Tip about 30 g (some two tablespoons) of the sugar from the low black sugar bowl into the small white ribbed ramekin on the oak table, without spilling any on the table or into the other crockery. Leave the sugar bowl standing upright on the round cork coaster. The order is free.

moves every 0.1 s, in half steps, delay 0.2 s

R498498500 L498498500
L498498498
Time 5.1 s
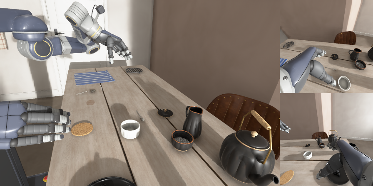C525 R448553321517569571596472504096t515488623i521606624m504606625r487607622l472604602e375592292 L481539424541587472439503421096t515512623i521394624m504394625r487393622l472396602e430533483

L499496494500504498500
R496500500 L503492488500508496500
L508486481499512494500e515514490
L511480471499518492500e524522484
L516476463499522488500e526526483
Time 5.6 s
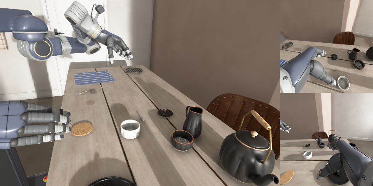C525 R448553321516569571596473504096t515488623i521606624m504606625r487607622l472604602e374592292 L482538422541586470436504423096t515512623i521394624m504394625r487393622l472396602e432534482

L518470460499526486500e528530479
L517466456498528484500e531536473
L519460452498530480500e534538467
L519454450501532476500e539544458
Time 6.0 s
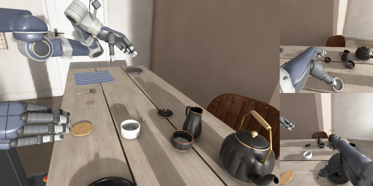C525 R448553321516569571596472504096t515488623i521606624m504606625r487607622l472604602e374592292 L486532412543581460422511438096t515512623i521394624m504394625r487393622l472396602e438540477

L519450450501534472500e537550452
L521448454501532470500e534554447
L521448458503530468500e533556439
L522450464506526466500e531558431
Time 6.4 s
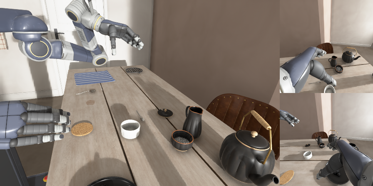C525 R448553321516569571596472504096t515488623i521606624m504606625r487607622l472604602e375592292 L491522402546574451413525457096t515512623i521394624m504394625r487393622l472396602e446550467

L523452472506522464500e526562422
L528458481508518465500e519564418
L533468489512510465500e511562415
L539480496515504467500e503560410
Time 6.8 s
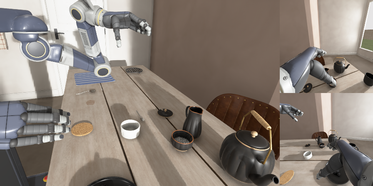C525 R448553321516569571596472504096t515488623i521606624m504606625r487607622l472604602e374592292 L497511395553564444416548475096t515512623i521394624m504394625r487393622l472396602e452563451

L544496503519498472500e496558405
L548512503524492478500e492550403
L550526501532488487500e492536403
L549538495534486498500e492524405
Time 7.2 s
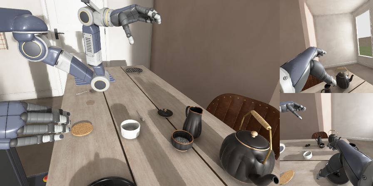C525 R448553321516569571596472504096t515488623i521606624m504606625r487607622l472604602e374592292 L507508394565557451429568485096t515512623i521394624m504394625r487393622l472396602e452574430

L542546484538488506500e492512405
L535546477539490510500e492502405
L527542473539492512500e490494404
L519536472539496512500e486488404
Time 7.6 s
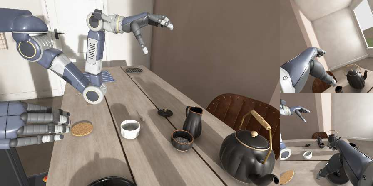C525 R448553321516569571596472504096t515488623i521606624m504606625r487607622l472604602e374592292 L518517393569568473429571498096t515512623i521394624m504394625r487393622l472396602e450577409

L513526475539500508500e480484403
L511514487536500502500e472480405
L512508499533500495500e465478410
L511506511531502493500e462478418
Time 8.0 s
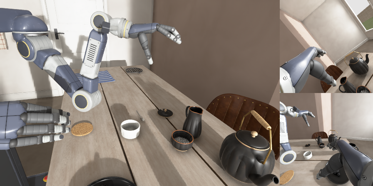C525 R448553320516569571596472504096t515488623i521606624m504606625r487607622l472604602e374592292 L522525388564577496425564517096t515512623i521394624m504394625r487393622l472396602e445574388

L512514519529500493500e461478428
L512522523527498495500e459478435
L508532523528498497500e456478441
L504542519530498501500e454478445
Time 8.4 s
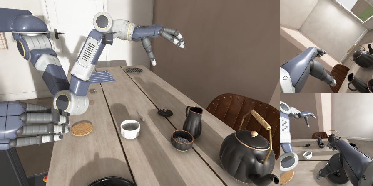C525 R448553320517569571596472504096t515488623i521606624m504606625r487607622l472604602e374592292 L526528392567573512427561531096t515512623i521394624m504394625r487393622l472396602e437569372

L501554514530498505500e451478449
L497562508529500507500e451478453
L494566503531502509500e450480459
L490566499531504511500e452478463
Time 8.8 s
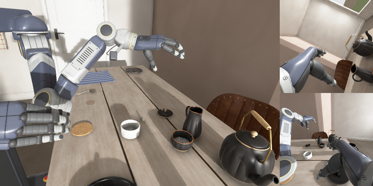C525 R448553320516569571596472504096t515488623i521606624m504606625r487607622l472604602e374592292 L527539396566570529426552543096t515512623i521394624m504394625r487393622l472396602e426564360

L484568496531504513500e453480469
L481568494531506513500e455482473
L481564492529508513500e460482478
L479560490527508513500e462482480
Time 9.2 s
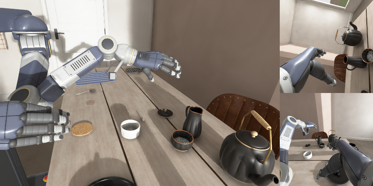C525 R448553320516569571596472504096t515488623i521606624m504606625r487607622l472604602e374592292 L524554396561567543424534555096t515512623i521394624m504394625r487393622l472396602e415560353

L477556490525508513500e464482482
L479548490521508512500e471486487
L481542492519506510500e475488489
L483536492515506508500e479488492
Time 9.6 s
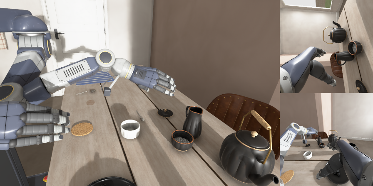C525 R448553320516569571596472504096t515488623i521606624m504606625r487607622l472604602e374592292 L520567394558562553425514565096t515512623i521394624m504394625r487393622l472396602e407556350

L485528494513506507500e481490492
L486518497510504505500e488494497
L492512497506504503500e494496497
L496506500502502502500e502498500
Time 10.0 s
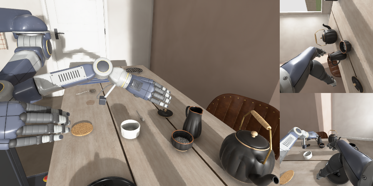C525 R448553320516569571596472504096t515488623i521606624m504606625r487607622l472604602e374592292 L516574392557559557428502569096t515512623i521394624m504394625r487393622l472396602e403555348

Le502498500
hold
hold
hold
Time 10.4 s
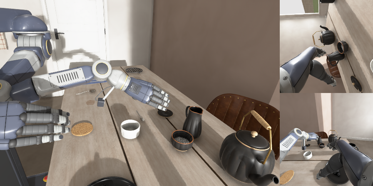C525 R448553320516569571596472504096t515488623i521606624m504606625r487607622l472604602e374592292 L516575392557559557429500570096t515512623i521394624m504394625r487393622l472396602e402554348

hold
hold
L498498504
hold
L498498504
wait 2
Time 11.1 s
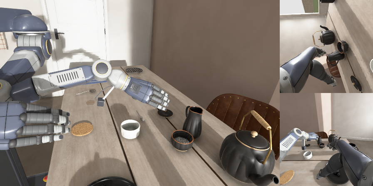C525 R448553320517569571596472504096t515488623i521606624m504606625r487607622l472604602e374592292 L516575392557559557429500570096t515512623i521394624m504394625r487393622l472396602e403554348

L513514489
L529530475
L544544462
L553554453e528496503
L556558450
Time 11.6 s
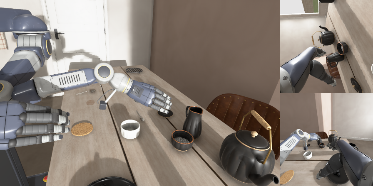C525 R447553320517569571596472504096t515488623i521606624m504606625r487607622l472604602e374592292 L520580388557559558429500570096t515512623i521394624m504394625r487393622l472396602e405556349

L554556449
L549550455
L542542462
L531530471e534484506
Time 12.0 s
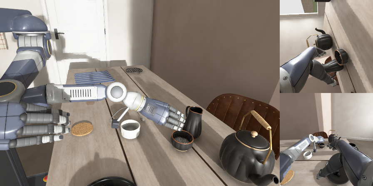C525 R448553320517569571596472504096t515488623i521606624m504606625r487607622l472604602e374592292 L532593377556559558429499570096t515512623i521394624m504394625r487393622l472396602e413554350

L520520482e524482503
L509508491e514490501
hold
hold
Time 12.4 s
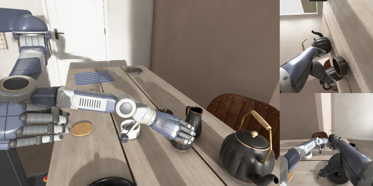C525 R448553320517569571596472504096t515488623i521606624m504606625r487607622l472604602e374592292 L539599371556559558429500570096t515512623i521394624m504394625r487393622l472396602e418551351

hold
L509520513
L520540524
L525550533
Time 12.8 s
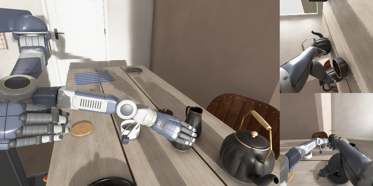C525 R447553320517569571596472504096t515488623i521606624m504606625r487607622l472604602e375592292 L540600372557559557429500570096t515512623i521394624m504394625r487393622l472396602e419552352

L527550531
L523546527
L518536522
L512526517
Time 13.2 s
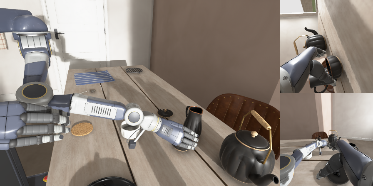C525 R448553320517569571596472504096t515488623i521606624m504606625r487607622l472604602e375592292 L546612378556559558429500570096t515512623i521394624m504394625r487393622l472396602e425560358

L508522515
L505512509
hold
hold
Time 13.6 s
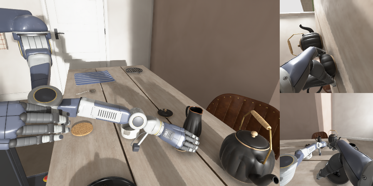C525 R448553320517569571596472504096t515488623i521606624m504606625r487607622l472604602e375592292 L548617381556559558429500570096t515513623i521394624m504394625r487393622l472396602e428563361

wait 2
Li500504501m500504500r500504500l500503502
Lm500505500r500505500
Li500506501m500505500r500505500l500503502
Li500506500m500505500r500505500l500504502
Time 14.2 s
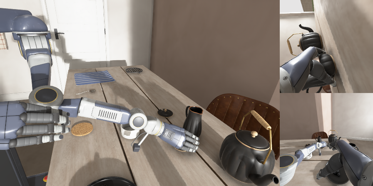C525 R448553320516569571596472504096t515488623i521606624m504606625r487607622l472604602e375592292 L548616381557559558429500570096t515513623i521398625m504397625r488397622l472398604e428564361

Li500505500m500505500r500505500
Li500504500m500505500r500505500l500503501
Li500505500m500505500r500505500
Li500505500m500501500r500505500
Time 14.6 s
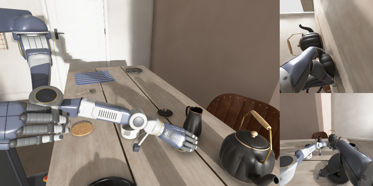C525 R448553320517569571596472504096t515488623i521606624m504606625r487607622l472604602e375592292 L548616381557559557429500570095t515513623i521404625m504402625r488403622l472402606e428564361

Lt500498501i500499500r500505500l500505503
Lt500484504i500504501m500503500
Lt501469505i500512501m500508500r500503500
Lt501460504i499520500m500511500r500505500
Li499520500m500512500r500507501
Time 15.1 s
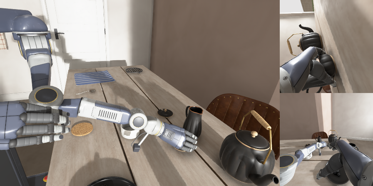C525 R448553320517569571596472504096t515488623i521606624m504606625r487607622l472604602e375592292 L548616381557559558429500570091t515511623i521406626m504403625r487406621l472407608e428563361

Lt500465502i499523499m500516499r501508501l501503501
Lm501516499
Lt499466502
hold
L498494502
L492474497e495486489
L483452494498500500500e482486482
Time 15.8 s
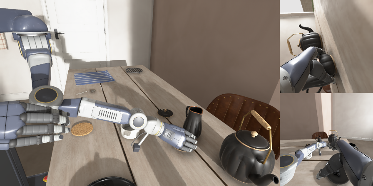C525 R448553320516569571596472504096t515488623i521606624m504606625r487607622l472604602e375592292 L548616381557559558429500570085t516506625i522408625m504404625r488406622l473411609e428563361

L456440497490502503500e458504479
L434436499481504506500e444514480
R498498502 L421440502475508507500e443516484
L417450509471508509500e451512489
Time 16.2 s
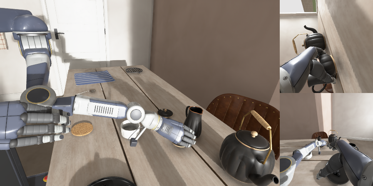C525 R448553320516569571596472504096t515488623i521606624m504606625r487607622l472604602e374592292 L542607379556563554430502571085t516506625i522408625m504404625r488407622l473411609e419564357

L418464515469508511500e465508492
L424474518467508511500e478502496
L431482521467508511500t498466502r501506500e490500499
L433488521467510511500e500498500
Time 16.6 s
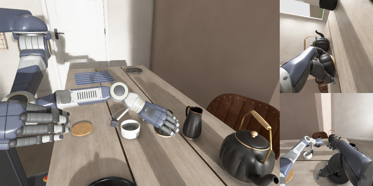C525 R448553320516569571596472504096t515488623i521606624m504606625r487607622l472604602e375592292 L524597380555576534434514574085t516506625i522408625m504404625r488407622l473411609e410567355

L431492523466510513500e506498499
L431494523466508513500e510498501
L429496521466508513500e512498501
L426498518469510511500e514500503
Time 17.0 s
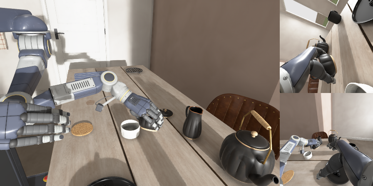C525 R448553320516569571596472504096t515488623i521606624m504606625r487607622l472604602e374592292 L507595384550587507439530573085t516506625i522409625m504404625r488407622l473411609e410567355

L428500517471508511500e512500503
L434502513475506509500e510498503
L449502511481506508500
L465502508487504507500
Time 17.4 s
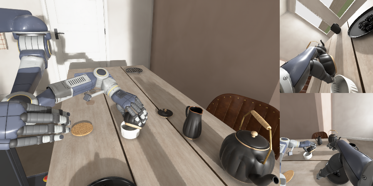C525 R448553320516569571596472504096t515488623i521606624m504606625r487607622l472604602e374592292 L494594386544589487441540570085t515506625i522409625m504404625r488407622l473411609e411567356

L481502504492502503500
hold
L498500502500500502500
hold
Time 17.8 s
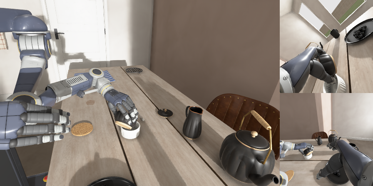C525 R448553320516569571596472504096t515488623i521606624m504606625r487607622l472604602e374592292 L487595387541588478441544568085t515506625i522409625m504404625r488407622l473411609e412567356

Lt498467502r501507500
hold
hold
hold
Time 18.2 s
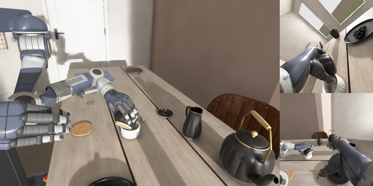C525 R448553320516569571596472504096t515488623i521606624m504606625r487607622l472604602e374592292 L487595387541589479441543568085t515506625i522409625m504405625r488407622l473411609e412567356

L498498504492500503500
L499496506481500508500
L503498508473500511500
L505498511468500515500
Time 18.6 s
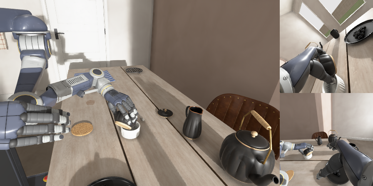C525 R448553320517569571596472504096t515488623i521606624m504606625r487607622l472604602e374592292 L487595387539589475440545566085t515507624i522409625m504405625r488407622l473411609e416567357

L504496515466500515500e562486523
L504496515466500515500
L504498515468500515500
L503500514468500515500
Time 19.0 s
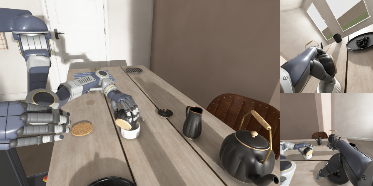C525 R448553320517569571596472504096t515488623i521606624m504606625r487607622l472604602e374592292 L488595388530584454435553554085t514507624i522409625m504405625r488407622l473411609e428565362

L503500512470498513500e527510527
L503500510475498511500e497542528
L501500510479500510500e483554528
L501500508481500508500e485542527
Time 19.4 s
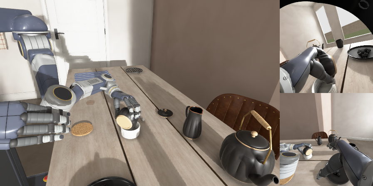C525 R448553321517569571596472504096t515488623i521606624m504606625r487607622l472604602e375592292 L489595390521574436429557541085t514507624i522409625m504405625r488407622l473411609e433568369

L501498508483500506500t500467503i498521500e492528521
L501498506487500505500e494520515
L501498506489500505500e497516512
L500498504489500505500t501467503i498520499m501513499e497512512
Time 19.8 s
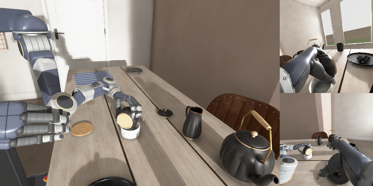C525 R448553321517569571596472504096t515488623i521606624m504606625r487607622l472604602e374592292 L489595392517565426425557534085t514507624i521409626m504405625r488407622l473411609e431576373

L500496504490500503500e497510510
L499496506490498503500e497510510
L499498506489498505500
L501498506489500505500e501510510
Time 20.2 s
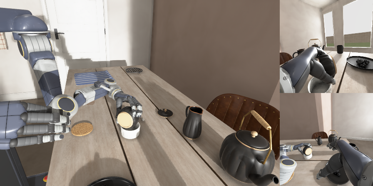C525 R448553321516569571596472504096t515488623i521606624m504606625r487607622l472604602e374592292 L490594392515560421423557529085t514508624i521409626m504405625r488407622l473411609e430578376

L501498506489500505500
L501498506491500505500e499510510
L501496506490500503500
L499498506490500503500e499508510
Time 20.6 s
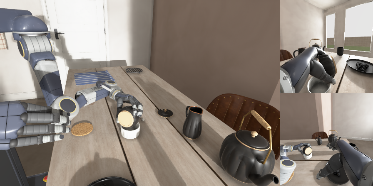C525 R448553321516569571596472504096t515488623i521606624m504606625r487607622l472604602e375592292 L490594393513554417421556524085t514508624i521409626m504405625r488407622l473411609e431580378

L499498506489500505500
L499498506489500505500e499506510
L501498506489500505500
L501498506490500503500e499506508
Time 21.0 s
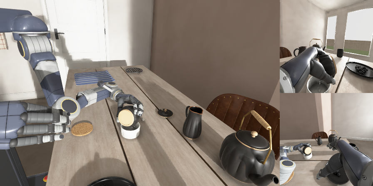C525 R448553321516569571596472504096t515488623i521606624m504606625r487607622l472604602e375592292 L491593394511548413419555520085t514508624i521409626m504405625r488407622l473411609e431582380

L501498506490500503500
L499500506491500505500e499506508
L499498506491500505500
L500498504492500503500t502468503r500507500
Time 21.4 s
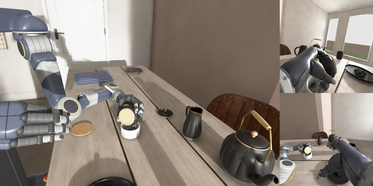C525 R448553321516569571596472504096t515488623i521606624m504606625r487607622l472604602e374592292 L491593395509541409417554516085t514508624i521409626m504405625r488407622l473411609e431583382

L500498502494500501500
hold
hold
hold
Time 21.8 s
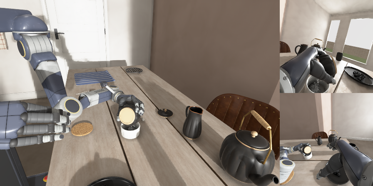C525 R448553321516569571596472504096t515488623i521606624m504606625r487607622l472604602e374592292 L491593396508537407416553513085t516507624i521409626m504405625r487408622l473411609e432583383

hold
Lt499468503m502513500
hold
hold
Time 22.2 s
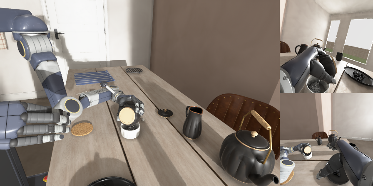C525 R448553321516569571596472504096t515488623i521606624m504606625r487607622l472604602e374592292 L491593396508537407416553514085t516507624i521409626m503405625r487408622l473411609e432583383

hold
hold
hold
L498498500t498469503
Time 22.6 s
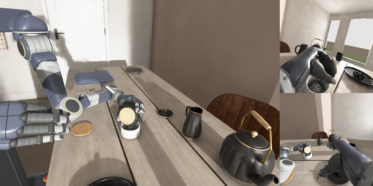C525 R448553321516569571596472504096t515488623i521606624m504606625r487607622l472604602e374592292 L491593396508537407416553514085t515507624i521409626m504405626r487408622l473411609e432583383

hold
hold
hold
hold
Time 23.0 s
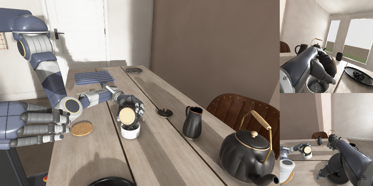C525 R448553321516569571596472504096t515488623i521606624m504606625r487607622l472604602e374592292 L491593396508537407416553514085t514508624i521409626m504405626r487408622l473411609e431583382

hold
hold
hold
hold
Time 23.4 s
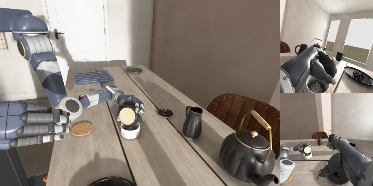C525 R448553321516569571596472504096t515488623i521606624m504606625r487607622l472604602e374592292 L491593396508537407416553514085t514508624i521409626m504405626r487408622l473411609e431583382

hold
hold
hold
hold
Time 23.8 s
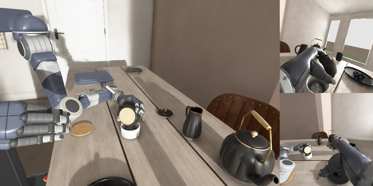C525 R448553321516569571596472504096t515488623i521606624m504606625r487607622l472604602e374592292 L491593396508537407416553514085t514508624i521409626m504405626r487408622l473411609e431583382

hold
hold
hold
hold
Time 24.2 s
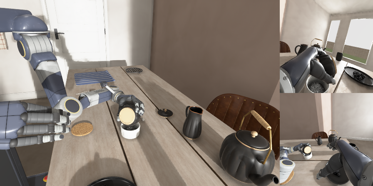C525 R448553321516569571596472504096t515488623i521606624m504606625r487607622l472604602e374592292 L491593396508537407416553514085t514508624i521409626m504405626r487408622l473411609e431583382

hold
hold
hold
hold
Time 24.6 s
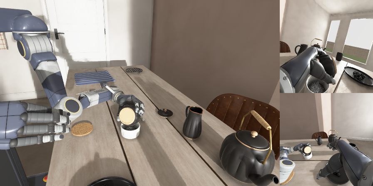C525 R448553321516569571596472504096t515488623i521606624m504606625r487607622l472604602e374592292 L491593396508537407416553514085t514508624i521409626m504405626r487408622l473411609e431583382

hold
hold
hold
hold
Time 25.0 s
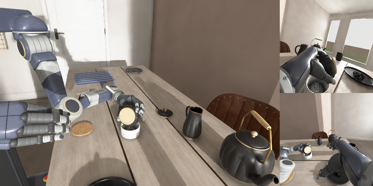C525 R448553321516569571596472504096t515488623i521606624m504606625r487607622l472604602e374592292 L491593396508537407416553514085t514508624i521409626m504405626r487408622l473411609e431583382

hold
hold
Lt500469503m501513499r502507501
hold
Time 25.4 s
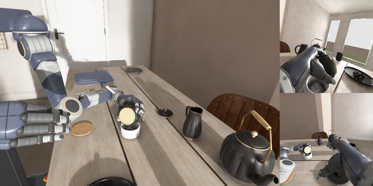C525 R448553321516569571596472504096t515488623i521606624m504606625r487607622l472604602e374592292 L491593396508537407416553514085t514508624i521409626m504405626r487408622l473411609e431583382

hold
hold
Lr501506500
hold
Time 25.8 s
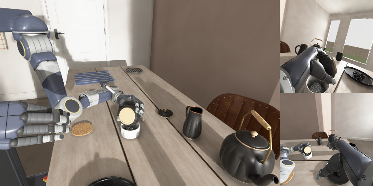C525 R448553321516569571596472504096t515488623i521606624m504606625r487607622l472604602e374592292 L491593396508537407416553514085t514508624i521409626m504405626r487408622l473411609e431583382

hold
hold
hold
hold
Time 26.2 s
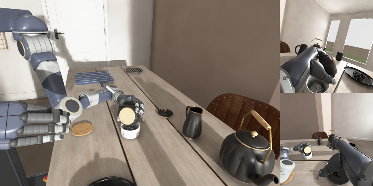C525 R448553321516569571596472504096t515488623i521606624m504606625r487607622l472604602e374592292 L491593396508537407416553514085t514508624i521409626m504405626r487407622l473411609e431583382

hold
hold
Le483516506
Le464534514
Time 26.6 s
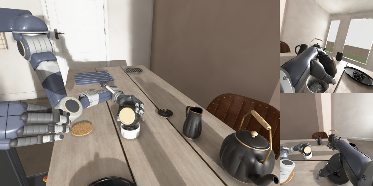C525 R448553321516569571596472504096t515488623i521606624m504606625r487607622l472604602e374592292 L491593396508537407416553514085t514508624i521409626m504405626r487407622l473411609e431583382

Le454540521
Le451540527
Le450538531
Le452536535
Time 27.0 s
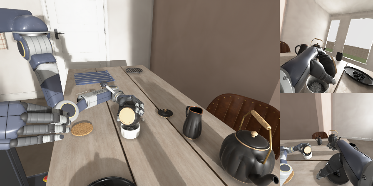C525 R448553321516569571596472504096t515488623i521606624m504606625r487607622l472604602e374592292 L491593396508537407416553514085t514508624i521409626m504405626r487407622l473411609e422591387

Le454532537
Le456528540
Le459526542
Le461522542
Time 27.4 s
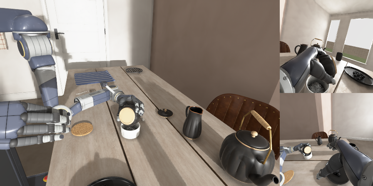C525 R448553321516569571596472504096t515488623i521606624m504606625r487607622l472604602e374592292 L491593396508537407416553514085t514508624i521409626m504405626r487407622l473411609e412598396

Le466516539
L496498498506498497500t501469503i499521499e473512531
L495498491515498494500
L491496487523500488500
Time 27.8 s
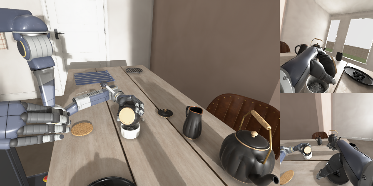C525 R448553321516569571596472504096t515488623i521606624m504606625r487607622l472604602e374592292 L491593396509539408416553515085t514508624i521409626m504405626r487408622l473411609e405602404

L490498483532500485500
L490498483534500483500
L492500485534500483500
L491500487534500485500
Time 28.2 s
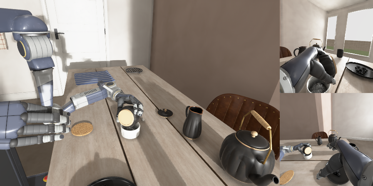C525 R448553321516569571596472504096t515488623i521606624m504606625r487607622l472604602e375592292 L490594393513554417421556525085t515508624i521410626m504405626r487408622l473411609e401603407

L491498487534500485500
L491496487534500483500
L491496487534500483500
L491496487534500485500
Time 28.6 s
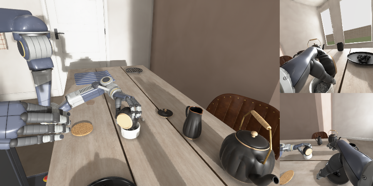C525 R448553321516569571596472504096t515488623i521606624m504606625r487607622l472604602e375592292 L489595390520572434428557540085t515508624i521410626m504405626r487408622l473411609e397604409

L491496487534502483500
L480496496528508481500
L465494504520514478500
L454494513517520476500
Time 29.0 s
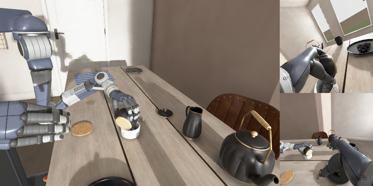C525 R448553321516569571596472504096t515488623i521606624m504606625r487607622l472604602e375592292 L487595388530583453436553555085t515508624i521410626m504405626r487408622l473411609e393604413

L450494515517524476500
L452496515516524478500
L454500513514524477500
L454500513515524475500
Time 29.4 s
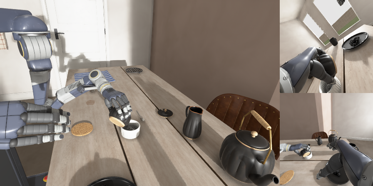C525 R448553321516569571596472504096t515488623i521606624m504606625r487607622l472604602e375592292 L478594391538583460456555571085t516508624i521410626m504405626r487408622l473411609e384604420

L454500513515524475500
L457502512514524477500t498469503
L457504512516524478500
L457504512516526478500
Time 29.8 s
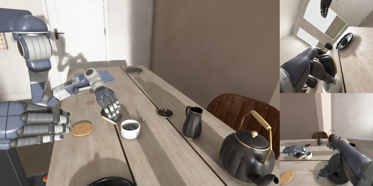C525 R448553321516569571596472504096t515488623i521606624m504606625r487607622l472604602e375592292 L469594394547580462480552583085t516508624i521410626m504405626r487408622l473411609e376602427

L457504512514526477500e469486527
L457504512515524475500
L457506512515524475500
L457508512514524477500
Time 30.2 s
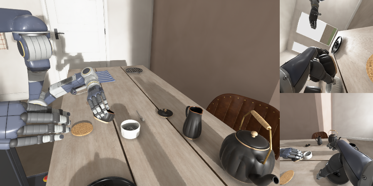C525 R448553321516569571596472504096t515488623i521606624m504606625r487607622l472604602e375592292 L460595397553575461505543590085t515508624i521410626m504405626r487408622l473411609e369598433

L457508512516524478500
L456512513516522478500
L454516513514522477500
L454520513512522479500
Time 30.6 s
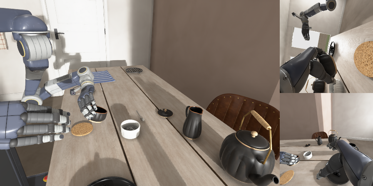C525 R448553321516569571596472504096t515488623i521606624m504606625r487607622l472604602e374592292 L451597399560569460528529592085t515508624i521410626m504405626r487408622l473411609e360594437

L454524513512522479500
L456530515514522479500
L456534515514520481500
L460538514512518483500
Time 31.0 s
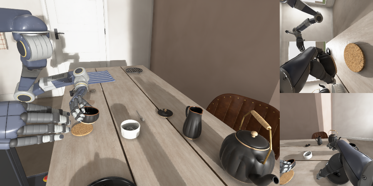C525 R448553321516569571596472504096t515488623i521606624m504606625r487607622l472604602e375592292 L441601402564563456547513587085t515508624i521410626m504405626r487408622l473411609e350587439

L467542511509514487500
L479538508505508492500
L492530503
L498522500
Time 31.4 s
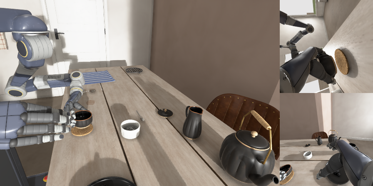C525 R448553321516569571596472504096t515488623i521606624m504606625r487607622l472604602e375592292 L434610405566559453558500582085t515508624i521410626m504405626r487408622l473411609e343582439

L500514502
L498506502
hold
hold
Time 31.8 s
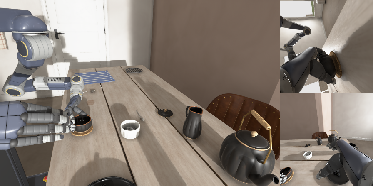C525 R448553321516569571596472504096t515488623i521606624m504606625r487607622l472604602e375592292 L434615405566559453558500581085t515508624i521410626m504405626r487408622l473411609e343582439

L500500500t498473503i499517500m501511500r501505500
Lt499489502i499507500m501505500r500502500
Lt500501500i500499500m500499500r500499500
Lt500502500i500498500m500498500r500498500l500498499
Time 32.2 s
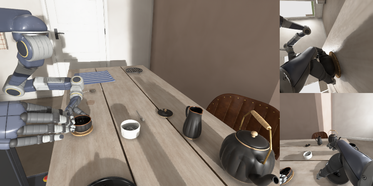C525 R448553321516569571596472504096t515488623i521606624m504606625r487607622l472604602e375592292 L434615405566559453558500581086t515508624i521409626m504405626r487407622l473411609e344582439

Lt500502499i500497500m500497500r500497500l500497499
Lt500501500i500497500m500496500r500496500l500495498
Li500487499m500490500r500492500l499489495
Lt500501500m500492500r500492500l500490495
Lr500493500l499491495
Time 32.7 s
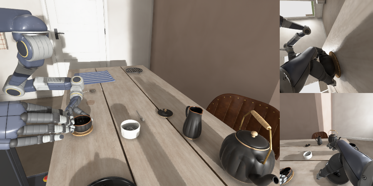C525 R448553321516569571596472504096t515488623i521606624m504606625r487607622l472604602e375592292 L434615405566559453558500581095t515512623i521404626m504400626r487403622l473407608e344582439

Li500499500r500495499l500496498
L498498502l500498499
L491484505l500499500
L485464508
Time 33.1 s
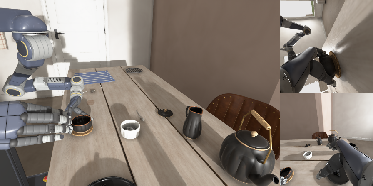C525 R448553321516569571596472504096t515488623i521606624m504606625r487607622l472604602e375592292 L434615405566559453558500581096t515513623i521394624m504394626r487394622l472396602e344582439

L478448514
L478436516e485484504
L491428513e503496514
L510424505e526516523
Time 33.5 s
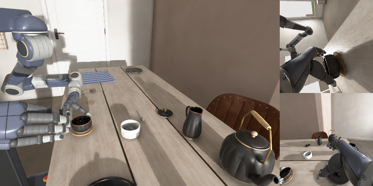C525 R448553321516569571596472504096t515488623i521606624m504606625r487607622l472604602e375592292 L430606407566559453558500582096t515513623i521394624m504394626r487393621l472395602e341579439

L522430498
L524440497
L521454496500500498500e541518534
L514468497e526504535
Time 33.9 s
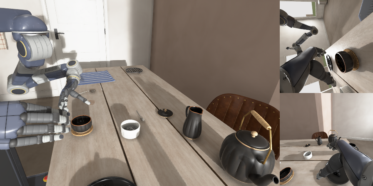C525 R448553321516569571596472504096t515488623i521606624m504606625r487607622l472604602e375592292 L433591408565559453558500581096t515513623i521394624m504394626r487393621l472395602e349584445

L508482499e514498522
hold
hold
hold
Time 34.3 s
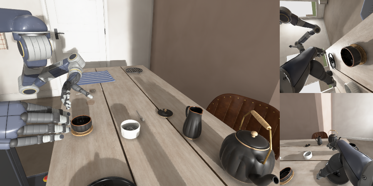C525 R448553321516569571596472504096t515488623i521606624m504606625r487607622l472604602e375592292 L436585408566559453558500581096t515513623i521394624m504394626r487393621l472395602e352584450

hold
hold
hold
hold
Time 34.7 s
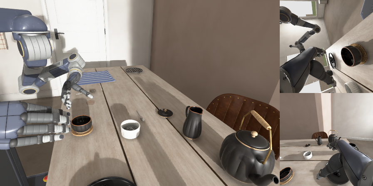C525 R448553321516569571596472504096t515488623i521606624m504606625r487607622l472604602e375592292 L436585408566559453558500581096t515513623i521394624m504394626r487393621l472395602e352584449

hold
hold
hold
hold
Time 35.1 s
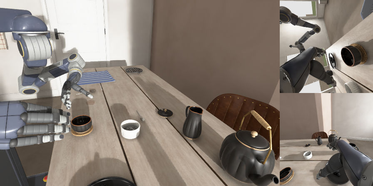C525 R448553321516569571596472504096t515488623i521606624m504606625r487607622l472604602e375592292 L436585408566559453558500581096t515513623i521394624m504394626r487393621l472395602e352584449

done
